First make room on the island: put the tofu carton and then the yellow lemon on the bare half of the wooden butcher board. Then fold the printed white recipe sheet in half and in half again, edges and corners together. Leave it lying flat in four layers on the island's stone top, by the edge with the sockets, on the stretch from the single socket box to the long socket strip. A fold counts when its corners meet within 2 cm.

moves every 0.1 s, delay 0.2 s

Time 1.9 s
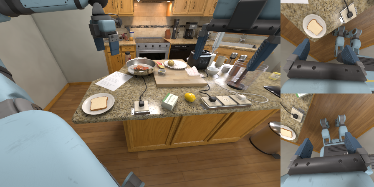C539 R546523306500600500577500436094e619490239 L463533363500600500577500436094e368498331

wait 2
L498502502500499500500
L496504504500498499500
L494507506500496498500
L492510508500495498500e492514500
L491513510501494498500e491516499
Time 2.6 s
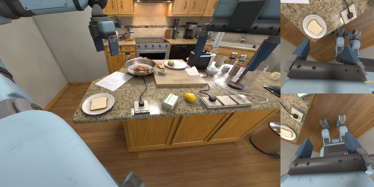C539 R546523306500600500577500436094e619490239 L461535364501600500579499438094e368500331

L491516511501493497500e491521501
L491520512500492496500e490526502
L493524513500492496500e491530504
L495528514500492496500e493534506
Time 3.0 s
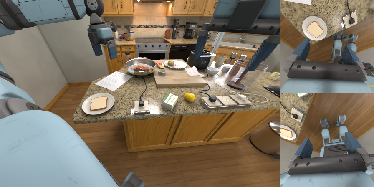C539 R546523306500600500577500436094e619490239 L457542370506600501585495448094e362511332

L499530513500492496500e496537508
L504533511499492496500e499538510
L509535510499492496500e504540513
L515536509500494497500e507542516
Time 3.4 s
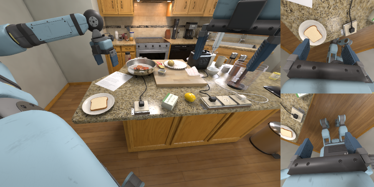C539 R546523306500600500577500436094e619490239 L456554375512599501590490457094e360523334

L522536507501495497500e513541518
Re500500500 L530535504501496497500e518539520
L536533501501498497500e523536522
L544530499502499497500e529533525
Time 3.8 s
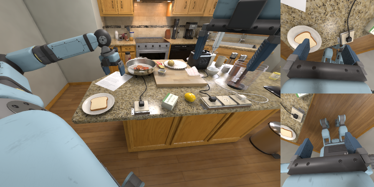C539 R546523306500600500577500436094e619490239 L464570378517599502593485466094e364542341

L548528495503500498500e534528526
L550522492504501498500e535522525
L551518489506503498500e538517524
L551514487507504499500e541511524
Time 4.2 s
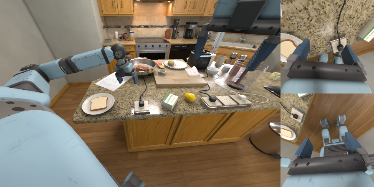C539 R546523306500600500577500436094e619490239 L484583377520598506593483466094e377556352

L551511485507504499500e542506523
L550507484508504498500e544501521
L547504483509504499500e543494520
L542502482510505499500e541490517
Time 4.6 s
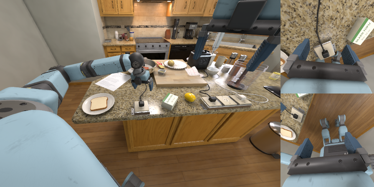C539 R546523306500600500577500436094e619490239 L507589371522596515590485460094e395562363

L538501483510505499500e539488514
L534500484509505499500e535485512
L530499485509505499500e534486509
L526498487509504499500e530486507
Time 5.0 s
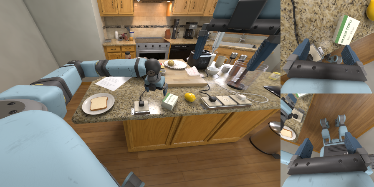C539 R546523306500600500577500436094e619490239 L525590364525593528587491451094e414558371

L521498489508503499500e526486505
L517498491506503499500e520485504
L514498492505503499500e516487503
L510499494504502500500e513491502
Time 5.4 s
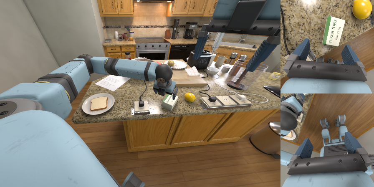C539 R546523306500600500577500436094e619490239 L537589358528588539583497445094e430550375

L506499496503501500500e509494501
hold
L501500500
hold
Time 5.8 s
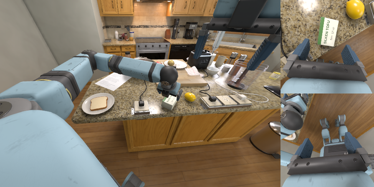C539 R546523306500600500577500436094e619490239 L540588356529586542582500443094e434547375

hold
L502511503
L504522506501501500500
L504524507
L504519506
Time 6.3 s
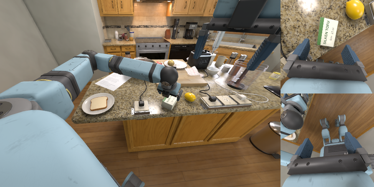C539 R546523306500600500577500436094e619490239 L541592357529586542582500443094e435549375

L502511503
hold
hold
hold
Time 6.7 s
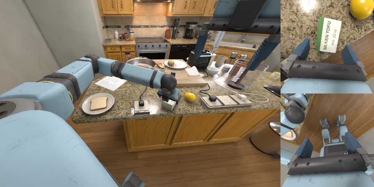C539 R546523306500600500577500436094e619490239 L542599359530586543582500443094e435552375

L501507502
L501514503
L501517504e502505499
L502517504500501500500e500503500
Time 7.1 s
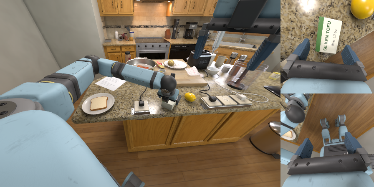C539 R546523306500600500577500436094e619490239 L543601359530585543582500442094e435553375

L502516504
L501513503
L501507502
hold
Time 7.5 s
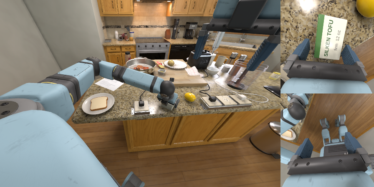C539 R546523306500600500577500436094e619490239 L543609361530586542581500442094e436556374

hold
hold
L500500500500500500460
L500500500500500500460
L500500500500500500460
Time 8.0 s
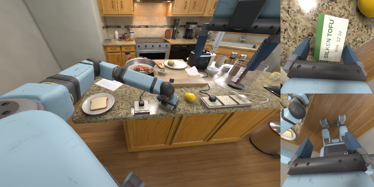C539 R546523306500600500577500436094e619490239 L544609361530586542581500442094e436556374

L500500500500500500460
L500500500500500500490
L500500500500500500490
L500500500500500500490
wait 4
L500489500
L500477500
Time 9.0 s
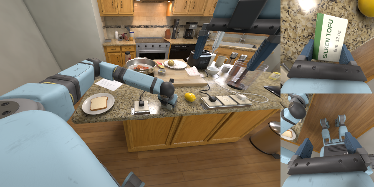C539 R546523306500600500577500436094e619490239 L544609361530586542581500442070e436556374

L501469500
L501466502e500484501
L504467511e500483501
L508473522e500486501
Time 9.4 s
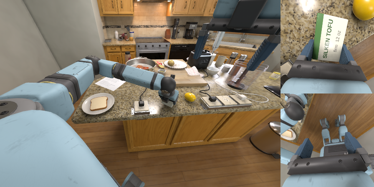C539 R546523306500600500577500436094e619490239 L544601361530586542581500442070e436553375

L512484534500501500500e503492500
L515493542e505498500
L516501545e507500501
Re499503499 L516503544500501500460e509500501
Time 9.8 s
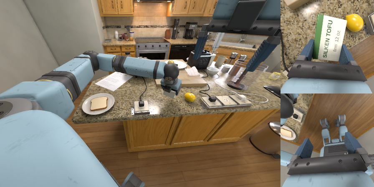C539 R546524306500600500577500436094e619490239 L547591371530586542581500441070e436548375

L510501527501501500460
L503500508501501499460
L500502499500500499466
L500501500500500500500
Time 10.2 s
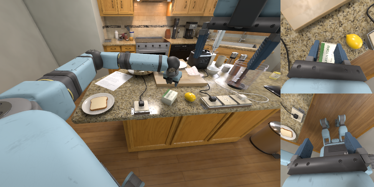C539 R546523306500600500577500436094e619490238 L553590388530586541580500440034e439547375

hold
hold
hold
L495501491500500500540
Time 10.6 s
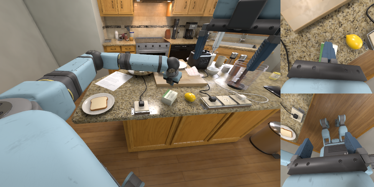C539 R546523306500600500577500436094e619490239 L553590388531586541580500440000e439547375

L490502482500500500540
L485503474500500500540
L482505468500500500540
L483510470500500500540e489503499
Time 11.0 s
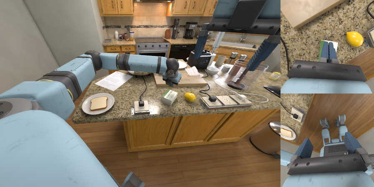C539 R546523306500600500577500436094e619490239 L551591384531586541580500440013e437548375

L487514477500500500540e493503499
L495516489500500500520
L501515499
L501509502
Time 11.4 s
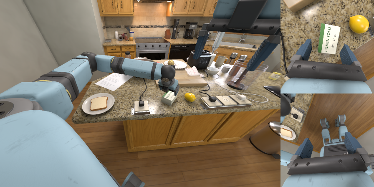C539 R546523306500600500577500436094e619490239 L544595371531585542580500440093e432549375

hold
L500500500
hold
L501501500
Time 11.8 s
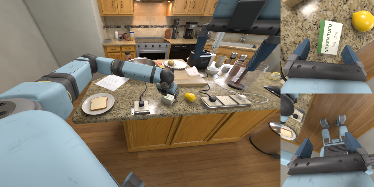C539 R546523306500600500577500436094e619490239 L544599371531585542580500440093e432551375

L504507500499498500500
L506513499500496500500
L505517500
L503519502
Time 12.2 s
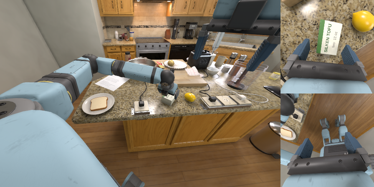C539 R546523306500600500577500436094e619490239 L545600371531586541581500441093e434552375

L501517503
L501514502
L501508501e502500500
hold
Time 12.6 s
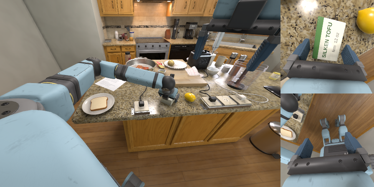C539 R546523306500600500577500436094e619490239 L547609372530585543582500443093e436557374

hold
hold
L500499500499500500460
L500500500499500500460
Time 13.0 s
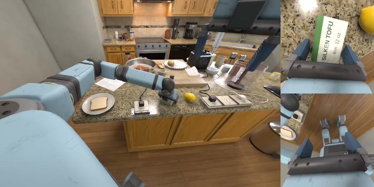C539 R546523306500600500577500436094e619490239 L547610372530585543582500443093e436556374

L500500500500500500460
L500500500501500500460
L500500500500500500460
L500500500500500500490
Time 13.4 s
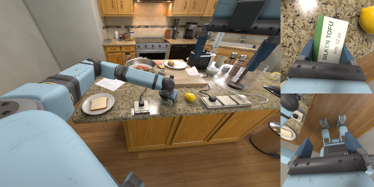C539 R546523306500600500577500436094e619490239 L547610372530586542582500442070e436556374

L500500500500500500490
L500500500500500500490
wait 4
L500489500
L500477500
L500468500
L501465501
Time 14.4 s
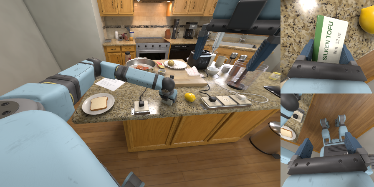C539 R546523306500600500577500436094e619490238 L547609372529586542582500442070e436556374

L505467511e502485501
L508474522e504485501
L513484533500501500500e506491501
L516494541e508497501
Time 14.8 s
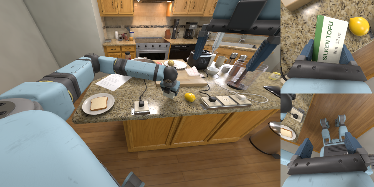C539 R546523306500600500577500436094e619490239 L548595374529586542582500442070e436550375

Re500500500 L517498544501501499500e511500500
L516499545501502499500e514500500
L516499545
L516500544501501500500
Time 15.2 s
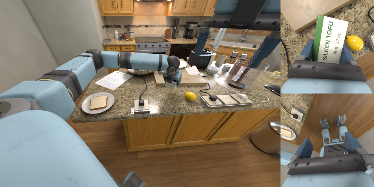C539 R546522306500600500577500436094e619490238 L554590391530586541581500441070e440547375

L517499544501501500500
L517500545501501499500
L517499545501502499500e526501497
L516499544e529498496
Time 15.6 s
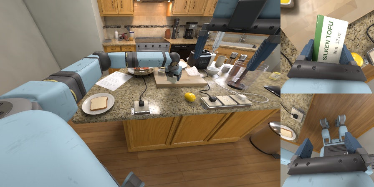C539 R546523306500600500577500436094e619490239 L562591411531586540579500439070e449548375

L516498544501501500500
L517500544501501500500
L517502543501501499500
L514506538501501499500
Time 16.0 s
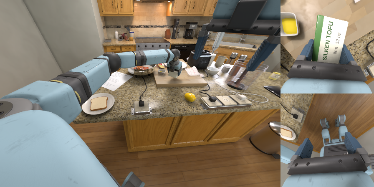C539 R546523306500600500577500436094e619490239 L570591434532586539578500437070e468549372

L509515524
L504523509
L500521502
L499515501501500500520
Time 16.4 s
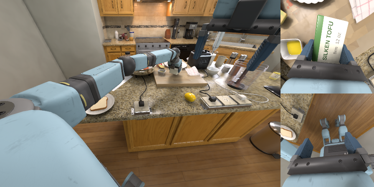C539 R546523306500600500577500436094e619490239 L575595447533586539577499436070e481552367

L500508500
hold
hold
hold
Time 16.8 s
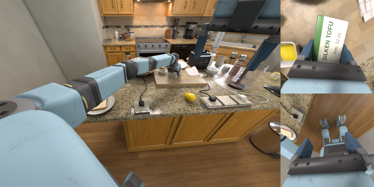C539 R546523306500600500577500436094e619490238 L575602448533586540577500436070e484556365

hold
hold
hold
L498488498
L496475496e487484508
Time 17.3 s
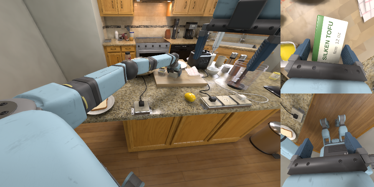C539 R546523306500600500577500436094e619490239 L576602448533586540577500436090e484556366

L495465492
L496463486498498501497
L499474474495493502500
L503487461492489502500
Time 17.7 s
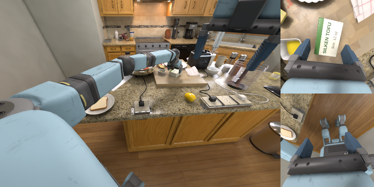C539 R546523306500600500577500436094e619490239 L574592446533585540577500436090e478550368

L505498454490487502500
L506503452490485503500
L506505451490485504500e503496499
L507506451489485503496
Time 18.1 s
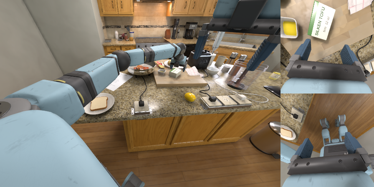C539 R546523306500600500577500436094e619490239 L575585430525590535586496449087e473546370

L507506451489485503500
L507505451489485503500
L507505451489485503500
L507506450489485503496e510503496
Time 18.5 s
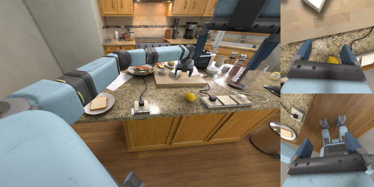C539 R546522306500600500577500436094e619490239 L577587409514596525595494471083e475545370

L507506451490486503500e511503496
L507506451490486503500e512504496
L507509454490486503500
L506510461490487503500
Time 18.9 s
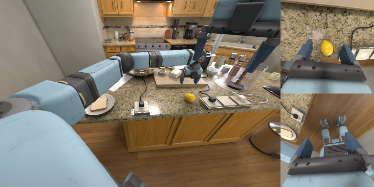C539 R546524306500600500577500436094e620491239 L580590387505599513600496494079e479548368

L504515479494492502500
L501518496
L500511503499500500500
L500504502
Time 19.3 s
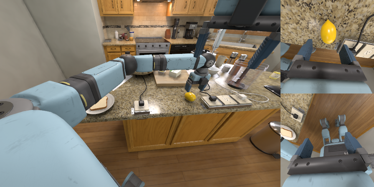C539 R546522306500600500577500436094e619490239 L583593371500600501599500512079e483550367

hold
hold
L501502501500494500500
L502506503500489500500
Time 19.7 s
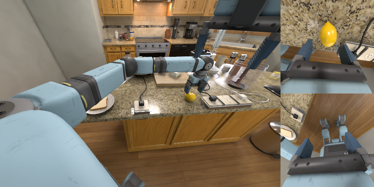C539 R546522306500600500577500436094e619490239 L583596372500600500599500513079e483552366

L502511503500490500500
L501515502500494500500
L500518502500497500500
L500519502
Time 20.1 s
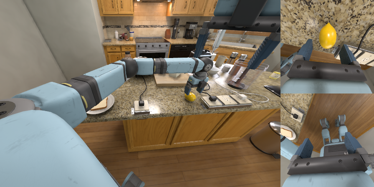C539 R546522306500600500577500436094e619490239 L583599373500600500597500524079e483553366

L500520502
L499519502e500505499
L499518501
L500514501
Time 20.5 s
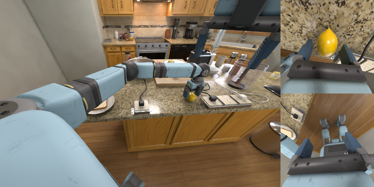C539 R546522306500600500577500436094e619490239 L583607374500600500596500527079e484558365

L500509501
hold
hold
hold
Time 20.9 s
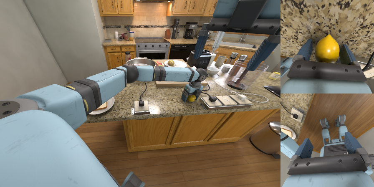C539 R546523306500600500577500436094e619490239 L583614374500600500596500527079e484561365

L500500499500500500460
L500500500500500500460
L500500500500500500460
hold
L500500500500500500460
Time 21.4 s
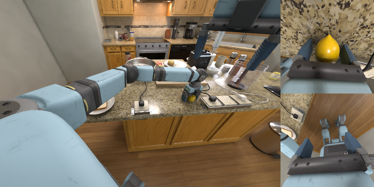C539 R546523306500600500577500436094e619490239 L583614374500600500596500527069e484561365

L500500500500500500490
L500500500500500500490
L500500500500500500490
L500500500500500500490
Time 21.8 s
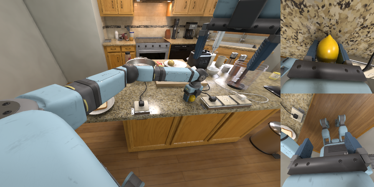C539 R546523306500600500577500436094e619490239 L583614374500600500596500527050e484561365

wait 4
L500489500
L500478500
L500470500
L500467501
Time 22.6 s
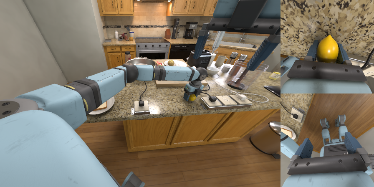C539 R546523306500600500577500436094e619490238 L583611374500600500596500527050e483560365

L499466505500501500500
L497469512e498481503
L493479526500502500500
L490489539500504500500
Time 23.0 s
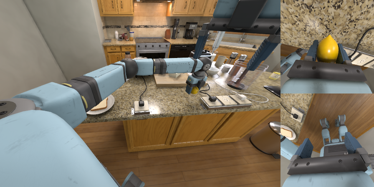C539 R546523306500600500577500436094e619490239 L583597376500600500597500526050e483554366

L488497544500505500500
L488499545500505500500
L488500546501505500500
L489500546501505500500
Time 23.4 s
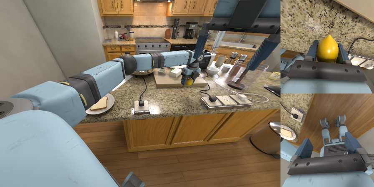C539 R546523306500600500577500436094e619490238 L578593393500600500598500520050e482550367

L489501546501504500500e510493496
L489502544501504500500
L490508538501504500500
L492516529501503500500
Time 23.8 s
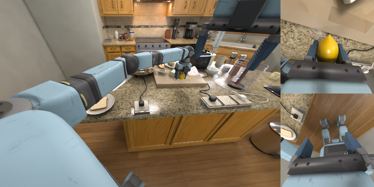C539 R546523306500600500577500436094e619490239 L573593414500600500599500513050e484548366

L496523516
L499526505500501500500
L501522500
L501516500501500500522
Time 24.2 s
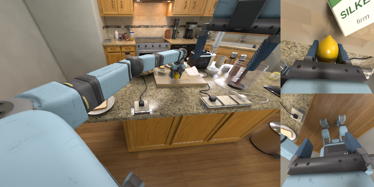C539 R546523306500600500577500436094e619490239 L570601424500600500600500509050e491550363

L500508500
hold
hold
hold
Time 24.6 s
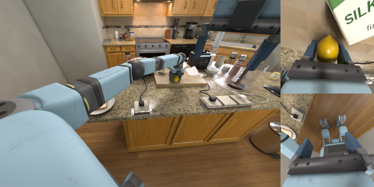C539 R546523306500600500577500436094e619490239 L570607424500600501600500509072e492554362

hold
L500488500
L500476500
L499465499
L496461498500499500506e490479507
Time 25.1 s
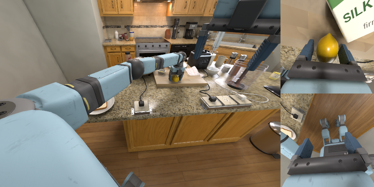C539 R546523306500600500577500436094e619490239 L570603424500600501600500509072e491553362

L484462496499496500500
L471467493499494500514
L460474490500491500500
L454480488500489500505
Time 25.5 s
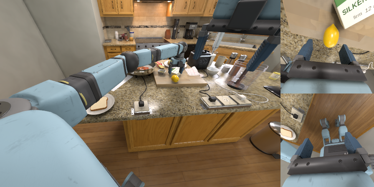C539 R546523306500600500577500436094e619490239 L565587423500600500599500513086e484546366

L451484489499489500500e440496514
L450486490499488500503e442496509
L449489493499487500500e444499505
L448492496499487500500e447500502
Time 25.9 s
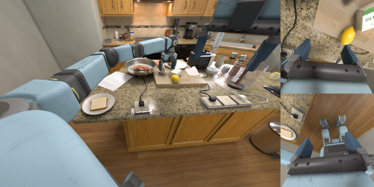C539 R546523306500600500577500436094e619490239 L545578418500600501596500529094e458543374

L448495498499487500500e449500499
L447498499499487500500e451501497
L447500501499487500500e452501494
L447500503499487500500
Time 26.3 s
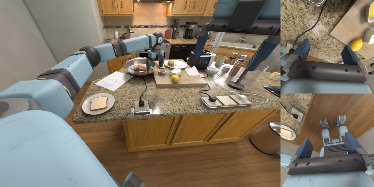C539 R546523306500600500577500436094e619490239 L519575416500600501587499550094e428543374

L447502506499487501500
L448504508500487501500
L449506511500488500500
L450508514499489500500
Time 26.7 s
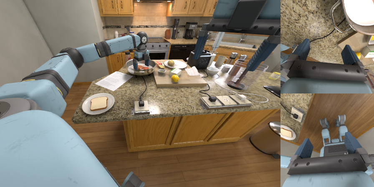C539 R546523306500600500577500436094e619490239 L498575418500600500577500564094e413543371

L451510517499490500500e470499488
L453511520500491500500
L454511522500491500500
L455513523500491501500
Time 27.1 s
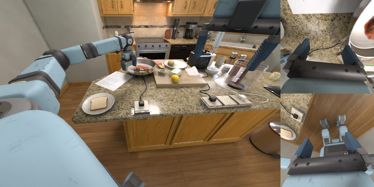C539 R546523306500600500577500436094e619490239 L476579425501600500565500576094e398544366

L458513521500492501500
L462511519500492500500
L470508515501494500500
L480506510501497500500
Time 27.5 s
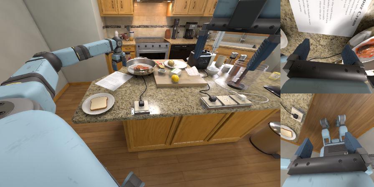C539 R546523306500600500577500436094e619490239 L456584434500600500554500584094e389545361

L491503505500498500500
hold
hold
hold
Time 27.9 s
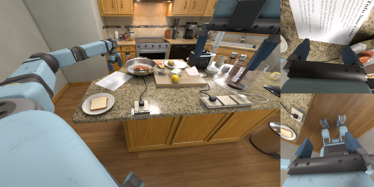C539 R546523306500600500577500436094e619490239 L449587438500600500550500587094e387546360

L500500500
hold
L498505501
L494515503
L490526506
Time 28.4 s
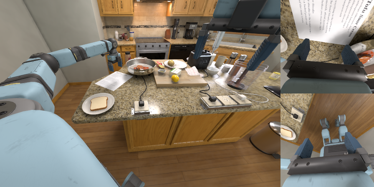C539 R546523306500600500577500436094e619490239 L449587438500600500550500587094e387546360

L487534508e499502500
L486537508e500504500
L486536508e500508499
L490532506e502507501
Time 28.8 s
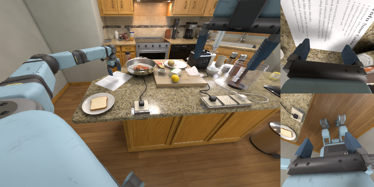C539 R546523306500600500577500436094e619490239 L444599441500600500550500587094e386547359

L495524503
L498517501
L499513500
L500509500
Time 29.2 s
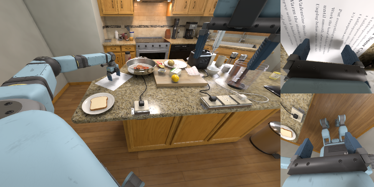C539 R546522306500600500577500436094e619490239 L441612443500600500550500587094e387550360

L500504500
hold
hold
L500501500
L500502500
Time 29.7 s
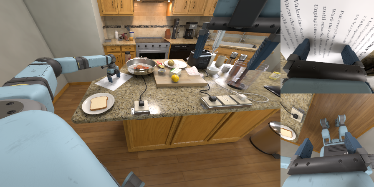C539 R546522306500600500577500436094e619490239 L441615443500600500550500587094e387551360

L500503500
hold
L500504500500500500492
hold
L501503499
hold
L500504500
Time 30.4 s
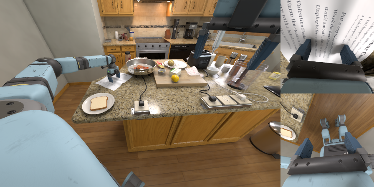C539 R546522306500600500577500436094e619490239 L441615443500600500550500587086e388551360

hold
L500503500500500500492
hold
L500504500
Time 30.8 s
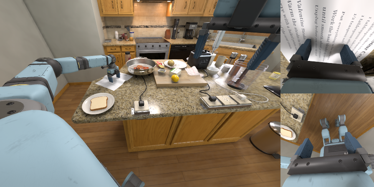C539 R546522306500600500577500436094e619490239 L441615443500600500550500587078e387551360

hold
L501503500500500500491
hold
L501504500
hold
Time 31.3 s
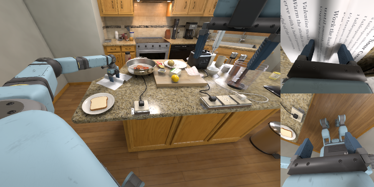C539 R546522306500600500577500436094e619490239 L441615443500600500550500587069e387551360

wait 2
L500501500500500500494
L500499500500500500490
L500498500
L500496500500500500490
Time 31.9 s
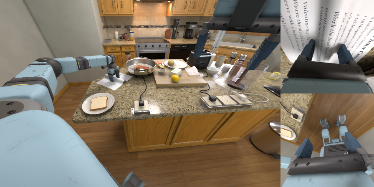C539 R546522306500600500577500436094e619490239 L441615443500600500550500587069e387551360

L500494500500500500491
L500493500500500500490
L500492501500500500495
L500490501500500500490
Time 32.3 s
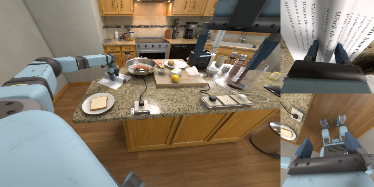C539 R546522306500600500577500436094e619490239 L441613442500600500550500587047e387551360

L500488500
L500486500500500500494
L500484500
L500481499500500500494
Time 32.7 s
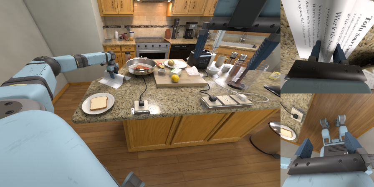C539 R546522306500600500577500436094e619490239 L441607443500600500550500587032e387550360

L500478500
L500475500500500500492
L500474500e500491501
L500473500500500500491
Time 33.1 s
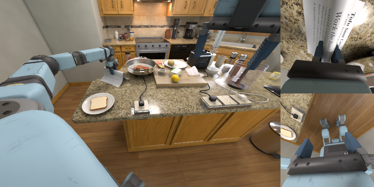C539 R546522306500600500577500436094e619490239 L441599443500600500550500587018e386548359

L500474500
L500476500500500500495
L500479500
L500483500
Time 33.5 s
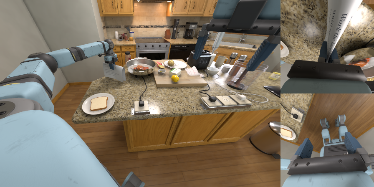C539 R546523306500600500577500436094e619490239 L441588442500600500550500587002e386546359

L500487500
L500491500
L500495500
hold
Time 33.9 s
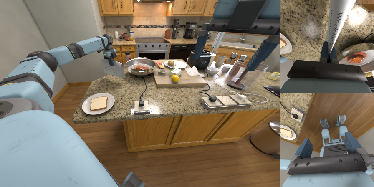C539 R546523306500600500577500436094e619490239 L441581442500600500550500587002e386544359

hold
hold
L503497489500503500500
L506493476500507500500
L508490463500511500500
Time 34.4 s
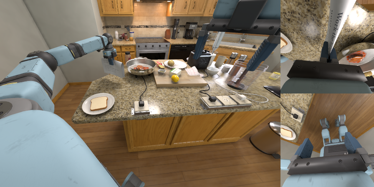C539 R546523306500600500577500436094e619490239 L441580442500600500550500587002e386544359

L511487455500514500500
L513487452499515500500
L515487451499516499500
L519488453500516498500
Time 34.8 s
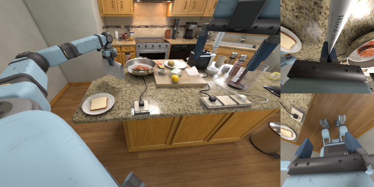C539 R546523306500600500577500436094e619490239 L445575427500600501563499578002e378543354

L525489456500516498500
L534492461501516496500
L541495467502516494500
Re500500500 L546497473502515493500e513497511
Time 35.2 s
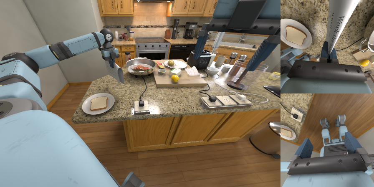C539 R546523306500600500577500436094e620490239 L453570407502600502580498560002e372543349

L549499477502515493500e518497514
L551499479502514492500e521499516
L551500480502513492500
L551500481503513492500
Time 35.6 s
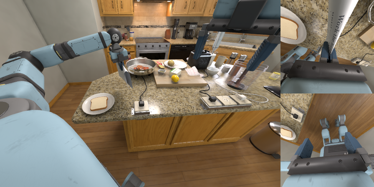C539 R546523306500600500577500436094e619490239 L473568394512599504591488540002e377542353

L551501482503513491500
L552503484503511491500
L552505487502509492500
L553507490502507492500e533503516
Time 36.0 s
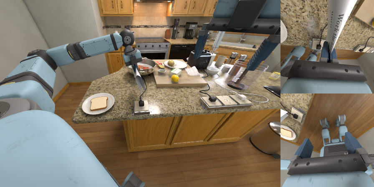C539 R546523306500600500577500436094e619490239 L496568385525597504595475520002e389543361

L553509494502504491500e536502515
L552512497501502491500
L552513500501501492500
L552514501501500492500
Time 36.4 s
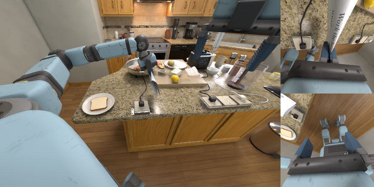C539 R546523306500600500577500436094e619490239 L522572380538592504592462509002e408545370

L552515501501500492500
L552514501501499491500
L551515501501499491500
L543519501501500492500e530512502
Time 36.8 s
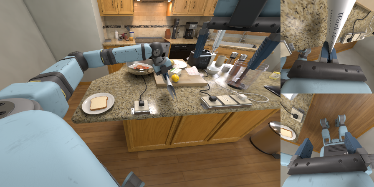C539 R546522306500600500577500436094e619490239 L543577380547588504588453508002e421549373

L533524501501500493500e520513500
L516528501501499493500e508514499
L501531501501499494500
L491528500501500495500
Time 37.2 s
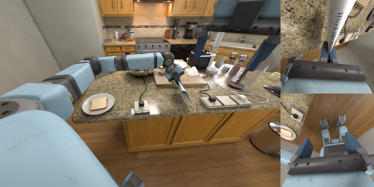C539 R546523306500600500577500436094e619490239 L562587380557582505582443507002e435556374

L487524499500500495500
L486522499500500494500
L486521499501500494500
L487519499501500494500
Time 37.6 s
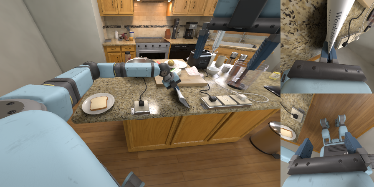C539 R546522306500600500577500436094e619490239 L560598380564577506576436507002e430561373

L489518500500500494500
L492516500500500494500
L494514500501500495500
L497508499
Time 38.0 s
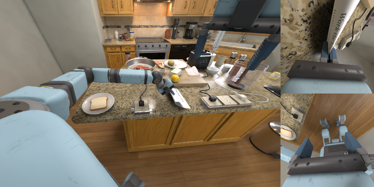C539 R546523306500600500577500436094e619490239 L554607379571570507570429506002e422567371

L499503500500500499500
hold
hold
L500498500499500506520
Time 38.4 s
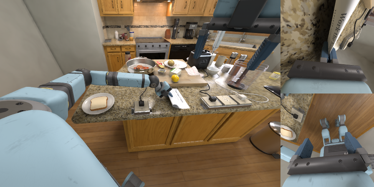C539 R546523306500600500577500436094e619490239 L553611379574567507567426506002e419569370

L501497500499500513540
L501497500499500516540e519485507
L500498499498500517540
L500498499498500517526
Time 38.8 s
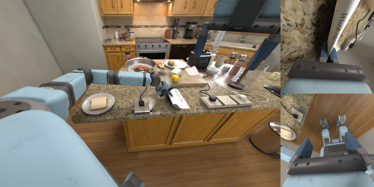C539 R546523306500600500577500436094e619490239 L553610379567574506573432507014e422567371

L500499500498500518523
L499498500498500518500
L499498500499500518515
L499498500499500517500
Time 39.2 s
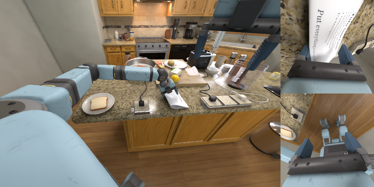C539 R546523306500600500577500436094e619490239 L553610379546589504589454508078e432562373

L498495500498500517500
L495486499498500517500
L493477499499502515497
L492476499500508511500e509482501
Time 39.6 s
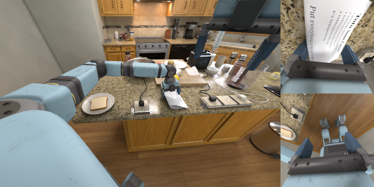C539 R546523306500600500577500436094e619490239 L552608379520598502597480509093e442557374

L493480499500513508493e506484501
L494486499500516505500e503488501
L495490500500517502496
L496491500500517501500
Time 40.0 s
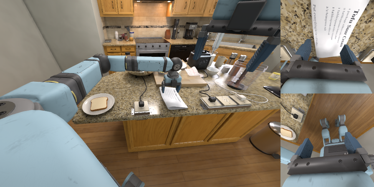C539 R546523306500600500577500436094e620490239 L548599379502600500600498498086e447550375

L496492500500518500496
L496493499500518500500
L496493499500517500495
L496494500500517500500
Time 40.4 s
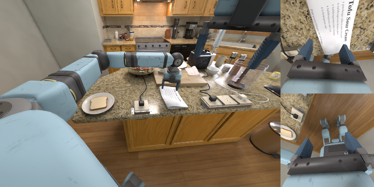C539 R546522306500600500577500436094e619490239 L546594379500600500596500471078e446547375

L496494500500517500496
L496493500500517500500
L496493500500518500496e495495500
L496493500500518500500e496494500
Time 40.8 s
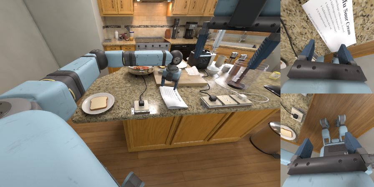C539 R546522306500600500577500436094e619490239 L544591378500600500582500443069e444546375

L496494499500517500496e495496500
L496494499500517500500e496496501
L496493500500517500496
L496493500501517500500
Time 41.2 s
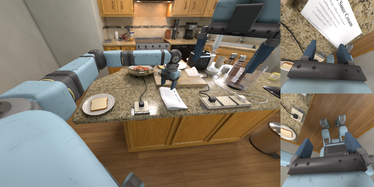C539 R546524306500600500577500436094e620491239 L543590378500600500566499425061e443546375

L496493500501517500496
L496494499500517500500
L496494500500518500496
L496494500500517500500
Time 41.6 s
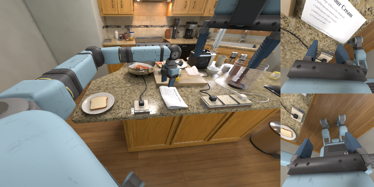C539 R546522306500600500577500436094e619490239 L541585378500600500544500410053e441543375

L497494500500515500497
L497495500500513501500
L498496500500511501500
L499498500500506500500
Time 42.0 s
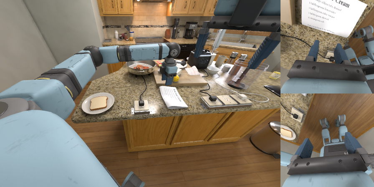C539 R546522306500600500577500436094e619490239 L539581378500600500517500401046e439542375

hold
hold
hold
L501511500
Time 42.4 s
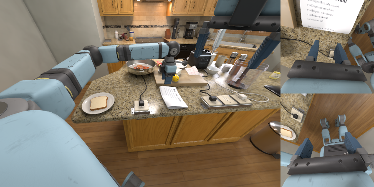C539 R546522306500600500577500436094e619490239 L539581378500600500509500400046e439542375

L502523500
L502533500
L502537500
L503539499
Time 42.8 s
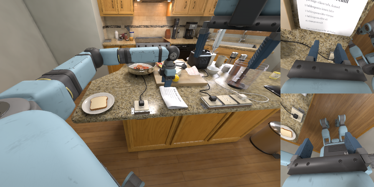C539 R546522306500600500577500436094e619490239 L539587378500600500509500400046e439544375

L503538499e502514499
L503532499e502511499
L503524500e502509499
L502518500e502508499
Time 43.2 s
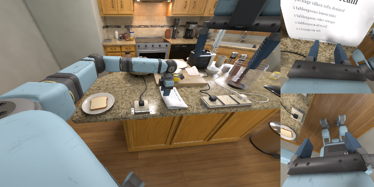C539 R546522306500600500577500436094e619490239 L540605378500600500509500400046e440552375

L502514500e503504500
L502513500e504503500
L502510500e501506499
L501505500e500505499
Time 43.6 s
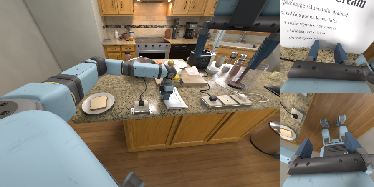C539 R546522306500600500577500436094e619489239 L541612378500600500509500400046e442554375

Le500501500
L500501500
hold
hold
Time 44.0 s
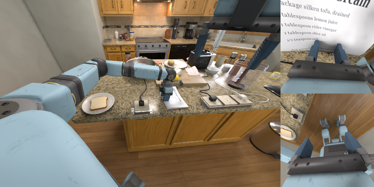C539 R546522306500600500577500436094e619490239 L542615378500600500509500400046e442556375

hold
L500502500
L500503500500499500493
L499504500
hold
L499504500500500500504
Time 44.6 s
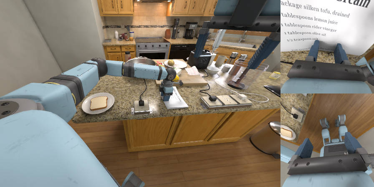C539 R546522306500600500577500436094e619490239 L542615378500600500510500400046e442556375

L499505500
hold
hold
L500505500500500500490
L500505500500500500492
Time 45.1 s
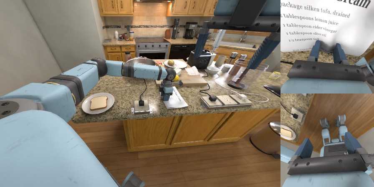C539 R546522306500600500577500436094e619490239 L542615378500600500510500401040e442556375

L499505500
hold
L499504501
L499505501499500501496
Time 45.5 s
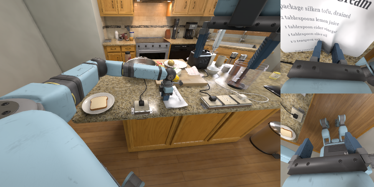C539 R546522306500600500577500436094e619490239 L542615378501600500510500400032e442556375

hold
L499505500500500500500
hold
L499504500
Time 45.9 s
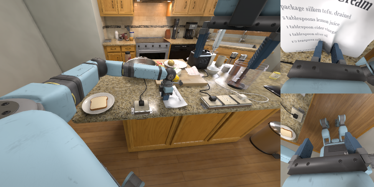C539 R546522306500600500577500436094e619490239 L542615378500600500510500400029e442556375

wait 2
L499495500500500501518
L501487500500500501540
L509484501500500500540
L516486501500500500540
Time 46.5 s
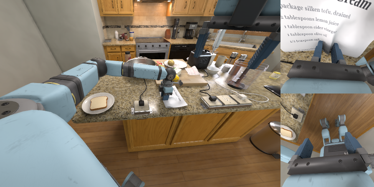C539 R546522306500600500577500436094e619490239 L541614378500600500510500400028e442556375

L518489502500500500527
L515492502
L508495501
L503499501
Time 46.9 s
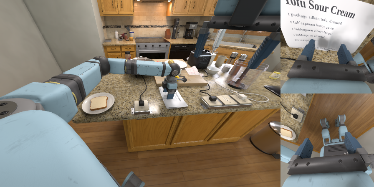C539 R546522306500600500577500436094e619490239 L547608378500600500510500400070e447554375

L502506500
L504512500
L505515500
L505515501
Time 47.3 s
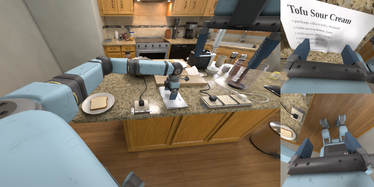C539 R546522306500600500577500436094e619490239 L549607379500600500510500400094e450554374

L504513501
L503511500
L502506500
hold
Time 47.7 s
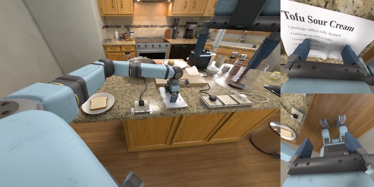C539 R546522306500600500577500436094e619490239 L552614379500600500510500400094e452557374

L500503500
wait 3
L500503500500500500490
L500503500500500500490
L499503500500500500490
hold
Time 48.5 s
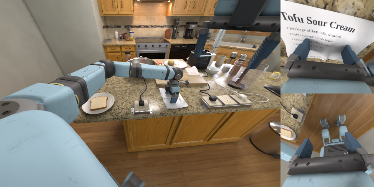C539 R546522306500600500577500436094e619490239 L552615379500600500510500400094e453558374

L499503500500500500490
L499503500500500500490
hold
L499504500500500500503
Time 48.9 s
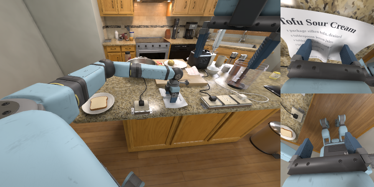C539 R546522306500600500577500436094e619490239 L552615379500600500510500400084e452558374

L499504500500500500492
hold
L499503500500500500490
hold
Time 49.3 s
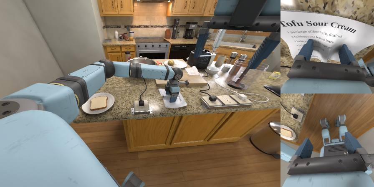C539 R546522306500600500577500436094e619490239 L552615379500600500510500400077e452558374

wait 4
L499501501500500500490
L499499501500500500490
L499498500500500500490
L500496500500500500490
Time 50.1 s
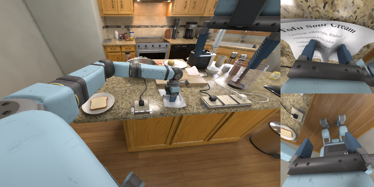C539 R546522306500600500577500436094e619490239 L552615379500600500509500400067e452558374

L500494500
L500493500500500500490
L500492500500500500490
L500492500500500500483
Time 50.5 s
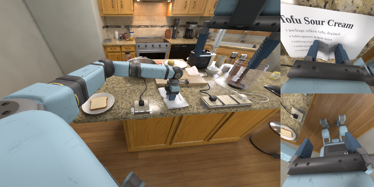C539 R546522306500600500577500436094e619490239 L551613379500600500509500400047e452557374

L500490500
L500488500500500500490
L500487500
L500486500500500500489
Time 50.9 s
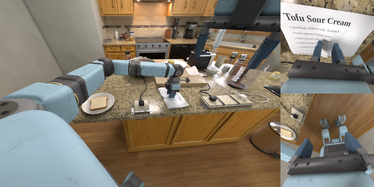C539 R546522306500600500577500436094e619490239 L551608379501600500509500400021e451555374

L500484500
L500483500500500501491
L500484500
L500485501
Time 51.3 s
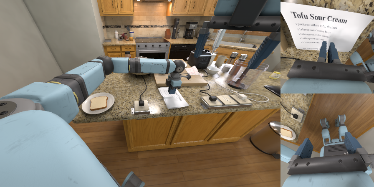C539 R546522306500600500577500436094e619490239 L551602379501600500509500400009e451553374

L500485501e501490501
L500486500
L500487499
L500488500
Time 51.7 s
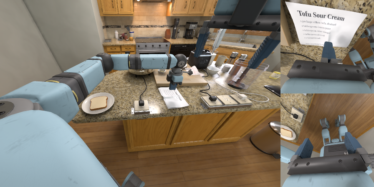C539 R546521306500600500577500436094e619489238 L551595379500600500509500400000e452549375

L500489500
L500490500
L500493500
L500496500
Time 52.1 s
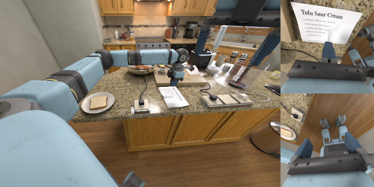C539 R546520306500600500577500436094e619489238 L551588379500600500509500400000e452546375

L500498501
hold
L500500500
hold
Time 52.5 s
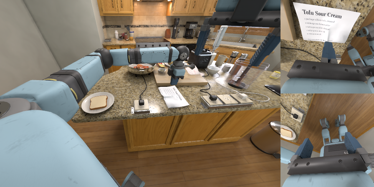C539 R546520306500600500577500436094e619489238 L551586379500600500509500400000e452545375

L501501500500500500523
L502508501500499500500
L504515502500498500540
L505518502500498500526
L506518502500498499530
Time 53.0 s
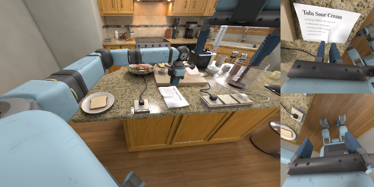C539 R546520306500600500577500436094e619489239 L552588379500600500511500401034e453546375

L506519502500497499500
L505519503500497500524
L504516503500498500500
L504514502
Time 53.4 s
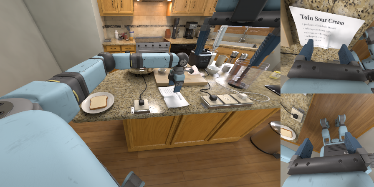C539 R546520306500600500577500436094e619489238 L555597380500600500515500401085e455551374

L502508501500499500500
L501503500
L500505500
L500511499
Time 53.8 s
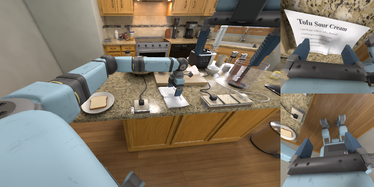C539 R546520306500600500577500436094e619489238 L556602381500600500516500401094e456552374

L500514500e501502500
L500515500
L500514500
L500514500
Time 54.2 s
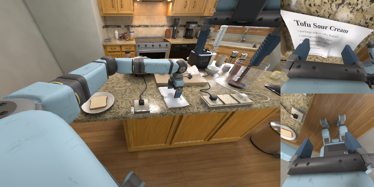C539 R546520306500600500577500436094e619489238 L556606381500600500516500401094e456554374

L500513500
L500510500
L500505500
L500502500
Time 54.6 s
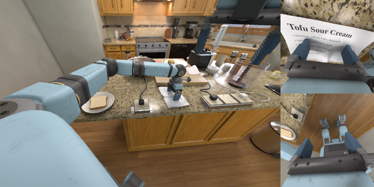C539 R546520306500600500577500436094e619489238 L556611381500600500516500401094e456556373

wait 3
L500502500
L500503500500500500492
L500504500
L499505500
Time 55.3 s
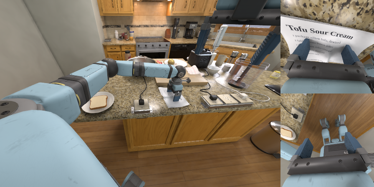C539 R546520306500600500577500436094e619489239 L556613381500600500516500401094e457556373

hold
L499506500500500500490
hold
L499506501499500500491
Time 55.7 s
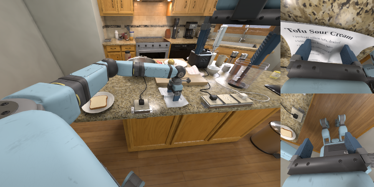C539 R546520306500600500577500436094e619489239 L556613381500600500516500401077e457557374

L498506501
L498506500500500500490
L498506500500500500490
hold
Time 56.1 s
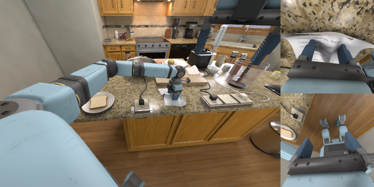C539 R546520306500600500577500436094e619489239 L556613381501600500516500401059e456557374

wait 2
L498502500500500501515
L498497500500500501527
L500490500
L501482500500500500535
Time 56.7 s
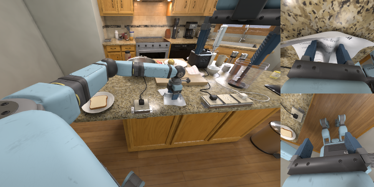C539 R546520306500600500577500436094e619489239 L555612381500600500516500401058e456557374

L503479500
L506480501
L511483502
L514486503e512492498
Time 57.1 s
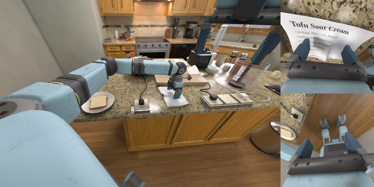C539 R546520306500600500577500436094e619489238 L556606381500600500516500401093e456554374

L513488503e512492498
L511490502e510494498
L506495501e506497499
hold
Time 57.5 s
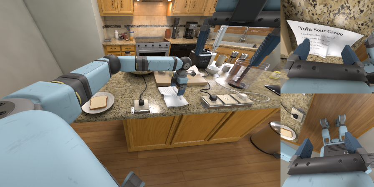C539 R546521306500600500577500436094e619489238 L561600382500600500516500401093e461551373

hold
hold
L500507500
L500514500
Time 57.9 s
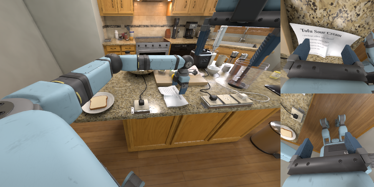C539 R546521306500600500577500436094e619489238 L563599382500600500516500401093e463550373

L500518501
L500518501
L500518500
L499518499
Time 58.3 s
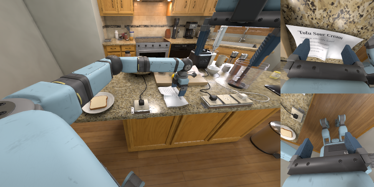C539 R546521306500600500577500436094e619489238 L563604382500600500516500401093e463553373

L499517500
L500514501
L500508500
hold
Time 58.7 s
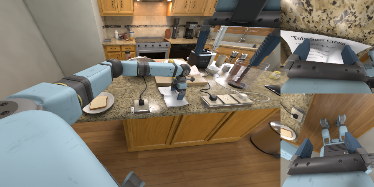C539 R546521306500600500577500436094e619489238 L562612382500600500516500401093e463558372

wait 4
L500502500
L500503500500500500490
L499503500500500500490
L499504500
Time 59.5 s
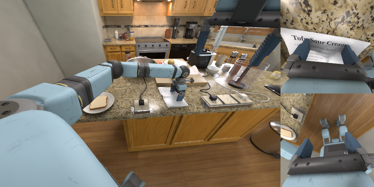C539 R546521306500600500577500436094e619489239 L562613382500600500516500401093e463558372

L499504500500500500503
L499504500500500500492
L499504501500500500490
hold
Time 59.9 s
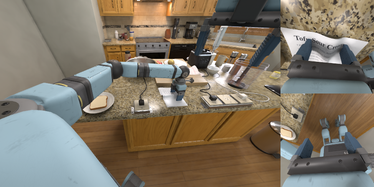C539 R546521306500600500577500436094e619489239 L562613382500600500516500401086e463558372

hold
L499505500
hold
L500505500499500500490
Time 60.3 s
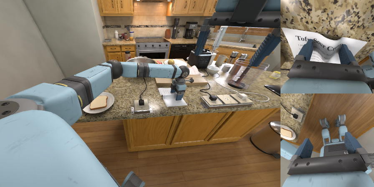C539 R546521306500600500577500436094e619489239 L562613382500600500516500401076e463558372

L499504500499500500490
L499505500500500500500
hold
hold
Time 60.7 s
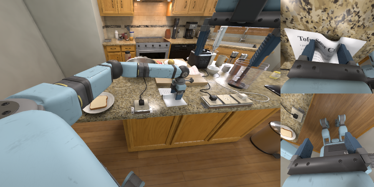C539 R546521306500600500577500436094e619489239 L562613382500600500516500401067e463558372

hold
L500503500500500500495
L500502500500500500490
L500501500
L500500500499500500492
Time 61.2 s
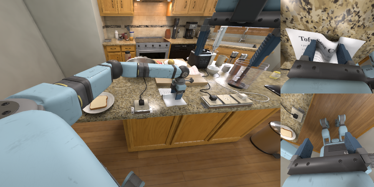C539 R546521306500600500577500436094e619489239 L562613382500600500516500401057e463558372

L500498500
L500497500500500500493
L500495500
L500494500500500500493
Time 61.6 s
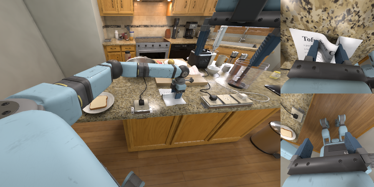C539 R546520306500600500577500436094e619489238 L562613382500600499516499401049e462558372

L500493500
L500492500500500500490
L500491500500500500490
L500489500500500500490
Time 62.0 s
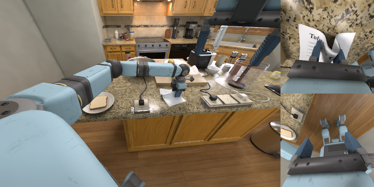C539 R546520306500600500577500436094e619489238 L562610382500600500517500401035e462557372

L501487500500500500490
L501486500500500500492
L500485500
L500484500500500500495
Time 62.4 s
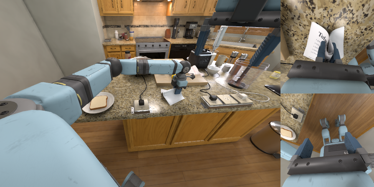C539 R546521306500600500577500436094e619489238 L562605382500600500517500401015e462555373

L500484500
L500484500
L500483500e500488501
L500484500e501488501
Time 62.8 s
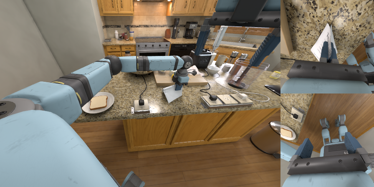C539 R546521306500600500577500436094e619489238 L562598382500600500516500401002e462552373

L500485500e499494500
L500486500e500495500
L500488500
L500490500
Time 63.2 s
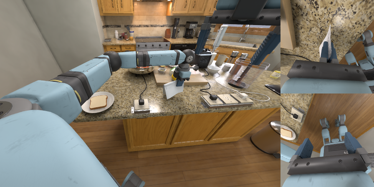C539 R546520306500600500577500436094e619489239 L562591382500600500517500401002e462548373

L500491501
L500495500
L500497500
hold
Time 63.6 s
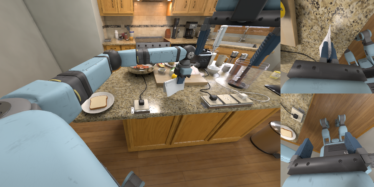C539 R546520306500600500577500436094e619489238 L562586382500600500516500401002e462546373

hold
hold
L499501500505499501500
L498501500510497503500
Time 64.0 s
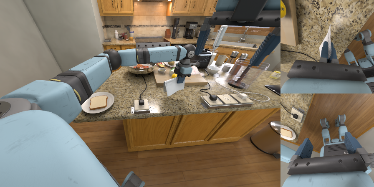C539 R546520306500600500577500436094e619489238 L562585382500600500517500401002e462545373

L497501500513495504500
L497501500515495504500
L497500500516495504500
L497500500516495505500
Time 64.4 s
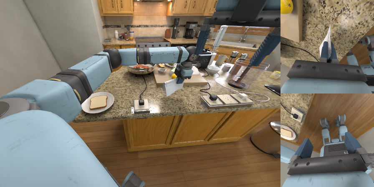C539 R546520306500600500577500436094e619489239 L561586383495599516522516404002e463544373

L497501499515495505500
L496501499515495504500e508491498
L496502500516495504500e510490497
Re500500500 L497504499515495504500
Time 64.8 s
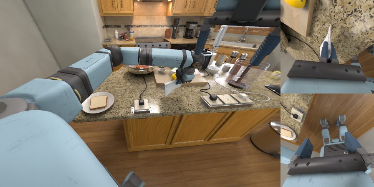C539 R546520306500600500577500436094e619489238 L559586382487592538527540412002e465540373

L499513497512497504500
L501522495509498504500
L502527493508499503500
L503525493507500502500
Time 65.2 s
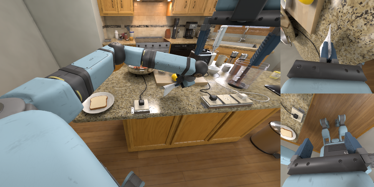C539 R546520306500600500577500436094e619489239 L559592381478580556528560425002e471539371

L503523490506500502500
L504520489506500502500
L504518489505500502500
L504517491505500502500
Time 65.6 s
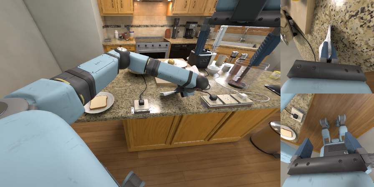C539 R546520306500600500577500436094e619489238 L560602377475573564526569432002e477544369

L503515493505500502500
L502512494504500502500
L501507496
hold
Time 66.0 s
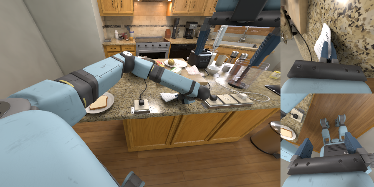C539 R546520306500600500577500436094e619489238 L561608374473568568524573437002e481547368

L500500500
hold
L500500500499500499510
L500500500495500498500
L500501500490500496525
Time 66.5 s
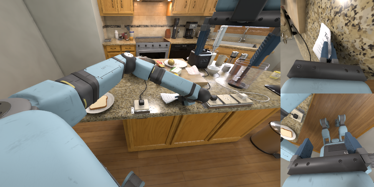C539 R546520306500600500577500436094e619489238 L561609373473567569524574437002e482548367

L500500500486500495500
L500501499484500494517
L501501499484500494500e485503505
L501504497484501494516
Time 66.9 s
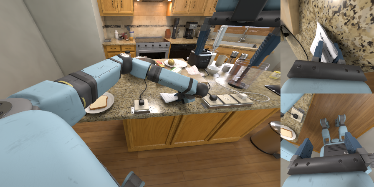C539 R546520306500600500577500436094e619489238 L561609373478579557529561426036e478549369

L502503497484500494500
L502505496484500494516
L501504497484500494500
L501504497484501494516
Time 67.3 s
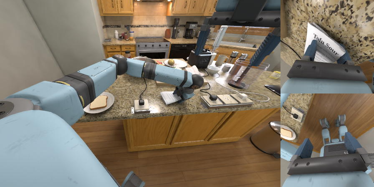C539 R546520306500600500577500436094e619489238 L562609373486592535534538414068e471551371

L501502498485500494500
L500500499485500494505
L501490498488500495500
L500481497492500497500e495493502
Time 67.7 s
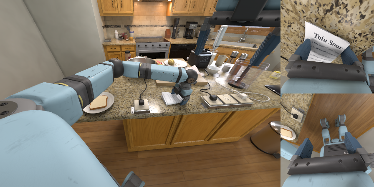C539 R546520306500600500577500436094e619489238 L562610371495599512536513407094e465556372

L499475497495502498500
L497472496498504499500
L493471495499508500500
L490473495499512500500
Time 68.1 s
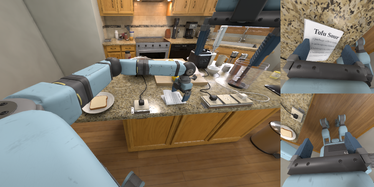C539 R546520306500600500577500436094e619489239 L562602370500600500534500406094e462555373

L490478496500512500500
L492484497500509500500
L495492498
L498497499500501500500
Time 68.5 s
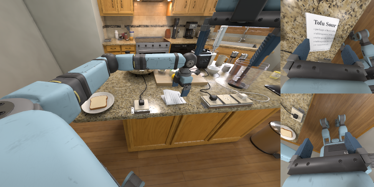C539 R546520306500600500577500436094e619489239 L558590368500600500517500401094e458550374

hold
hold
hold
L495505498500500500480
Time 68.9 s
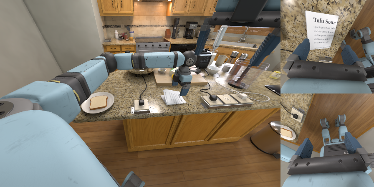C539 R546520306500600500577500436094e619489238 L557589368500600500516500401094e457549374

L490510495500500500460
L487513494500499500460
L487513494500499500460e489504501
L487512494500500500476e488502501
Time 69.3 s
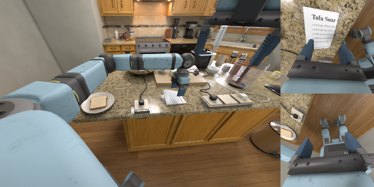C539 R546520306500600500577500436094e619489238 L554592366500600500516500401062e455550374

L487512494500500500481
L488513495
L491515495499499501500
L495517497
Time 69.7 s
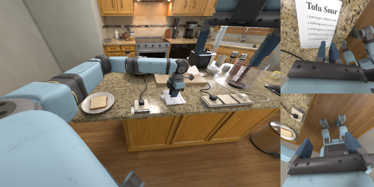C539 R546521306500600500577500436094e619489239 L548598364500600500517500401014e449552375

L499518499500500500500
L500518499
L500517498
L500514498
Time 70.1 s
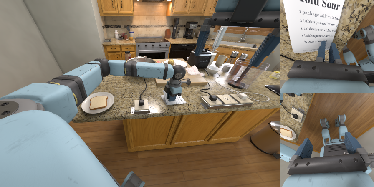C539 R546521306500600500577500436094e619489238 L546605362500600499517499402014e447556374

L500513498
L500511498
L500509498
L500506499
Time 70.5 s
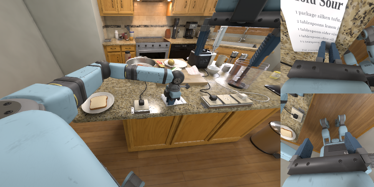C539 R546521306500600500577500436094e619489239 L546612361500600499517499402014e447559374

L500503500
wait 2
L500504501
L500506501
L500507500
L500508501
hold
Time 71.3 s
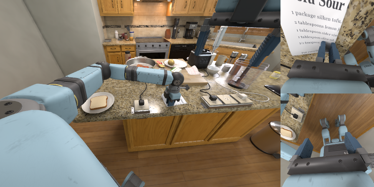C539 R546521306500600500577500436094e619489239 L547613361500600499517499402014e448561374

hold
L500500500
L500491501500500500505
L502482502
L504476502500500500519
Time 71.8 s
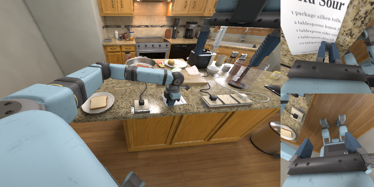C539 R546521306500600500577500436094e619489239 L546612361500600499517499401014e447560374

L507476503
L510479505500500500515
L511480506
L511481506500500500510
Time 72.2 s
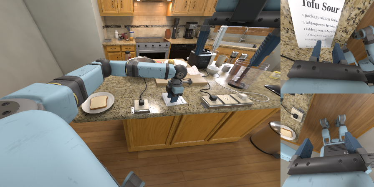C539 R546520306500600500577500436094e619489239 L549603363500600499517499402045e449557374

L509483505
L508487504e509490500
L504493502
hold
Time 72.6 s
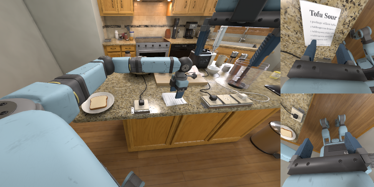C539 R546521306500600500577500436094e619489239 L553595365500600499517499402060e453554374

hold
L494505506501500500493
L487510510501499500485
L483512512
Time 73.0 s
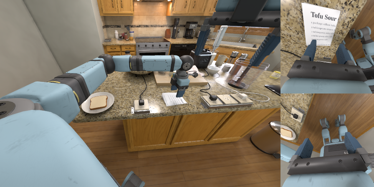C539 R546520306500600500577500436094e619489238 L554594365500600499517499401060e454552374

L483512513500500500491
L483513513
L483513513500499500496
L486513511
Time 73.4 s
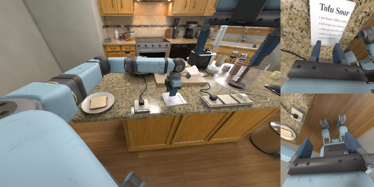C539 R546520306500600500577500436094e619489238 L546599371500600500518500402036e447554375

L490514508
L495515504
L498514501
L500514500
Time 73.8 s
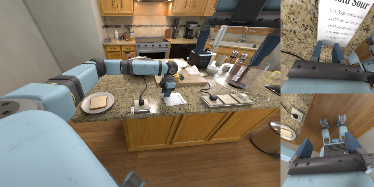C539 R546520306500600500577500436094e619489238 L541605375500600500519500402032e441556374

L500514500
L500512500e501501500
L500510500
hold
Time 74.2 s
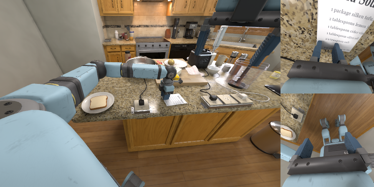C539 R546520306500600500577500436094e619489238 L541612375500600500519500402032e441559374

L500502500
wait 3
L500502500
L500504500
L500506500
L500508500
hold
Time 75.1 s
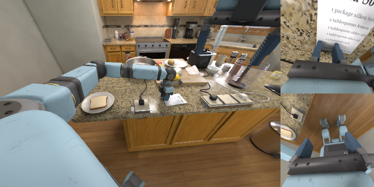C539 R546520306500600500577500436094e619489239 L541613376500600500519500402032e441559374

L500508500500500501500
hold
hold
L500499500
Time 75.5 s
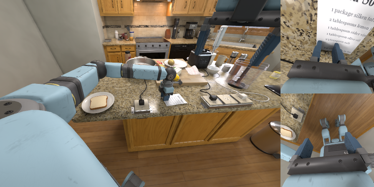C539 R546520306500600500577500436094e619489239 L541613376500600500519500402032e441559374

L500489500500500500503
L502479499
L505474495500500500511
L510476490
L515479487500500500511
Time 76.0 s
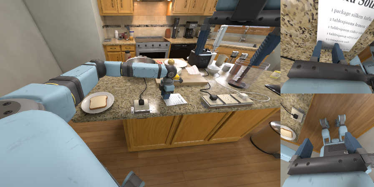C539 R546520306500600500577500436094e619489238 L541608375500600500519500402034e441557374

L518481484e520490500
L519481483500500500510e520489500
L518481483
L517482484500500500506
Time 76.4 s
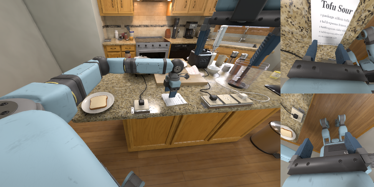C539 R546521306500600500577500436094e619489238 L547599370500600500519500402054e447554374

L515485487
L511489490
L506494495
hold
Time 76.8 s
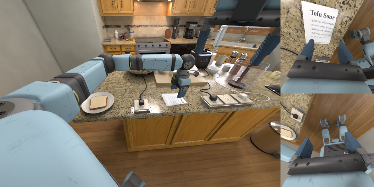C539 R546520306500600500577500436094e619489238 L555590362500600500519500402070e456550374

hold
hold
L499492495500500500504
L498483490500500500513
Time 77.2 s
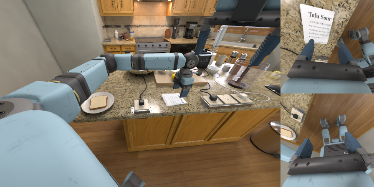C539 R546520306500600500577500436094e619489238 L556589361500600500519500402070e457550374

L496475485
L496471482500500500507
L496470482
Re500500500 L496471483500500501504e502483500
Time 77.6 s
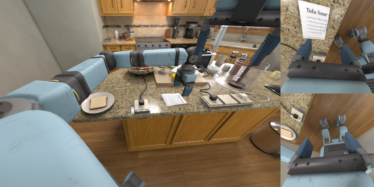C539 R546520306500600500577500436094e619489238 L555581356500600500519500402090e457547374

L497478488
L498485492
L499493496
hold
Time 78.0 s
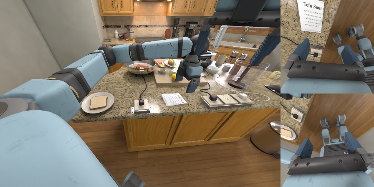C539 R546520306500600500577500436094e619489239 L553569350500600501519501402094e458540374

hold
hold
hold
hold
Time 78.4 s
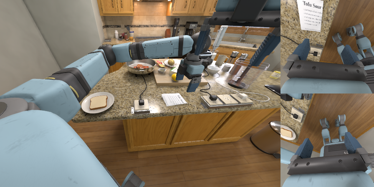C539 R546520306500600500577500436094e619489238 L553568349499600500519501402094e458540374

hold
hold
hold
hold
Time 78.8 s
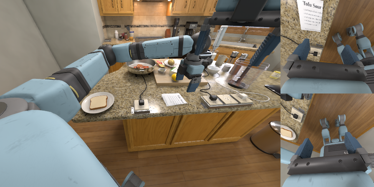C539 R546520306500600500577500436094e619489238 L553568349499600500519501402094e458540374

done
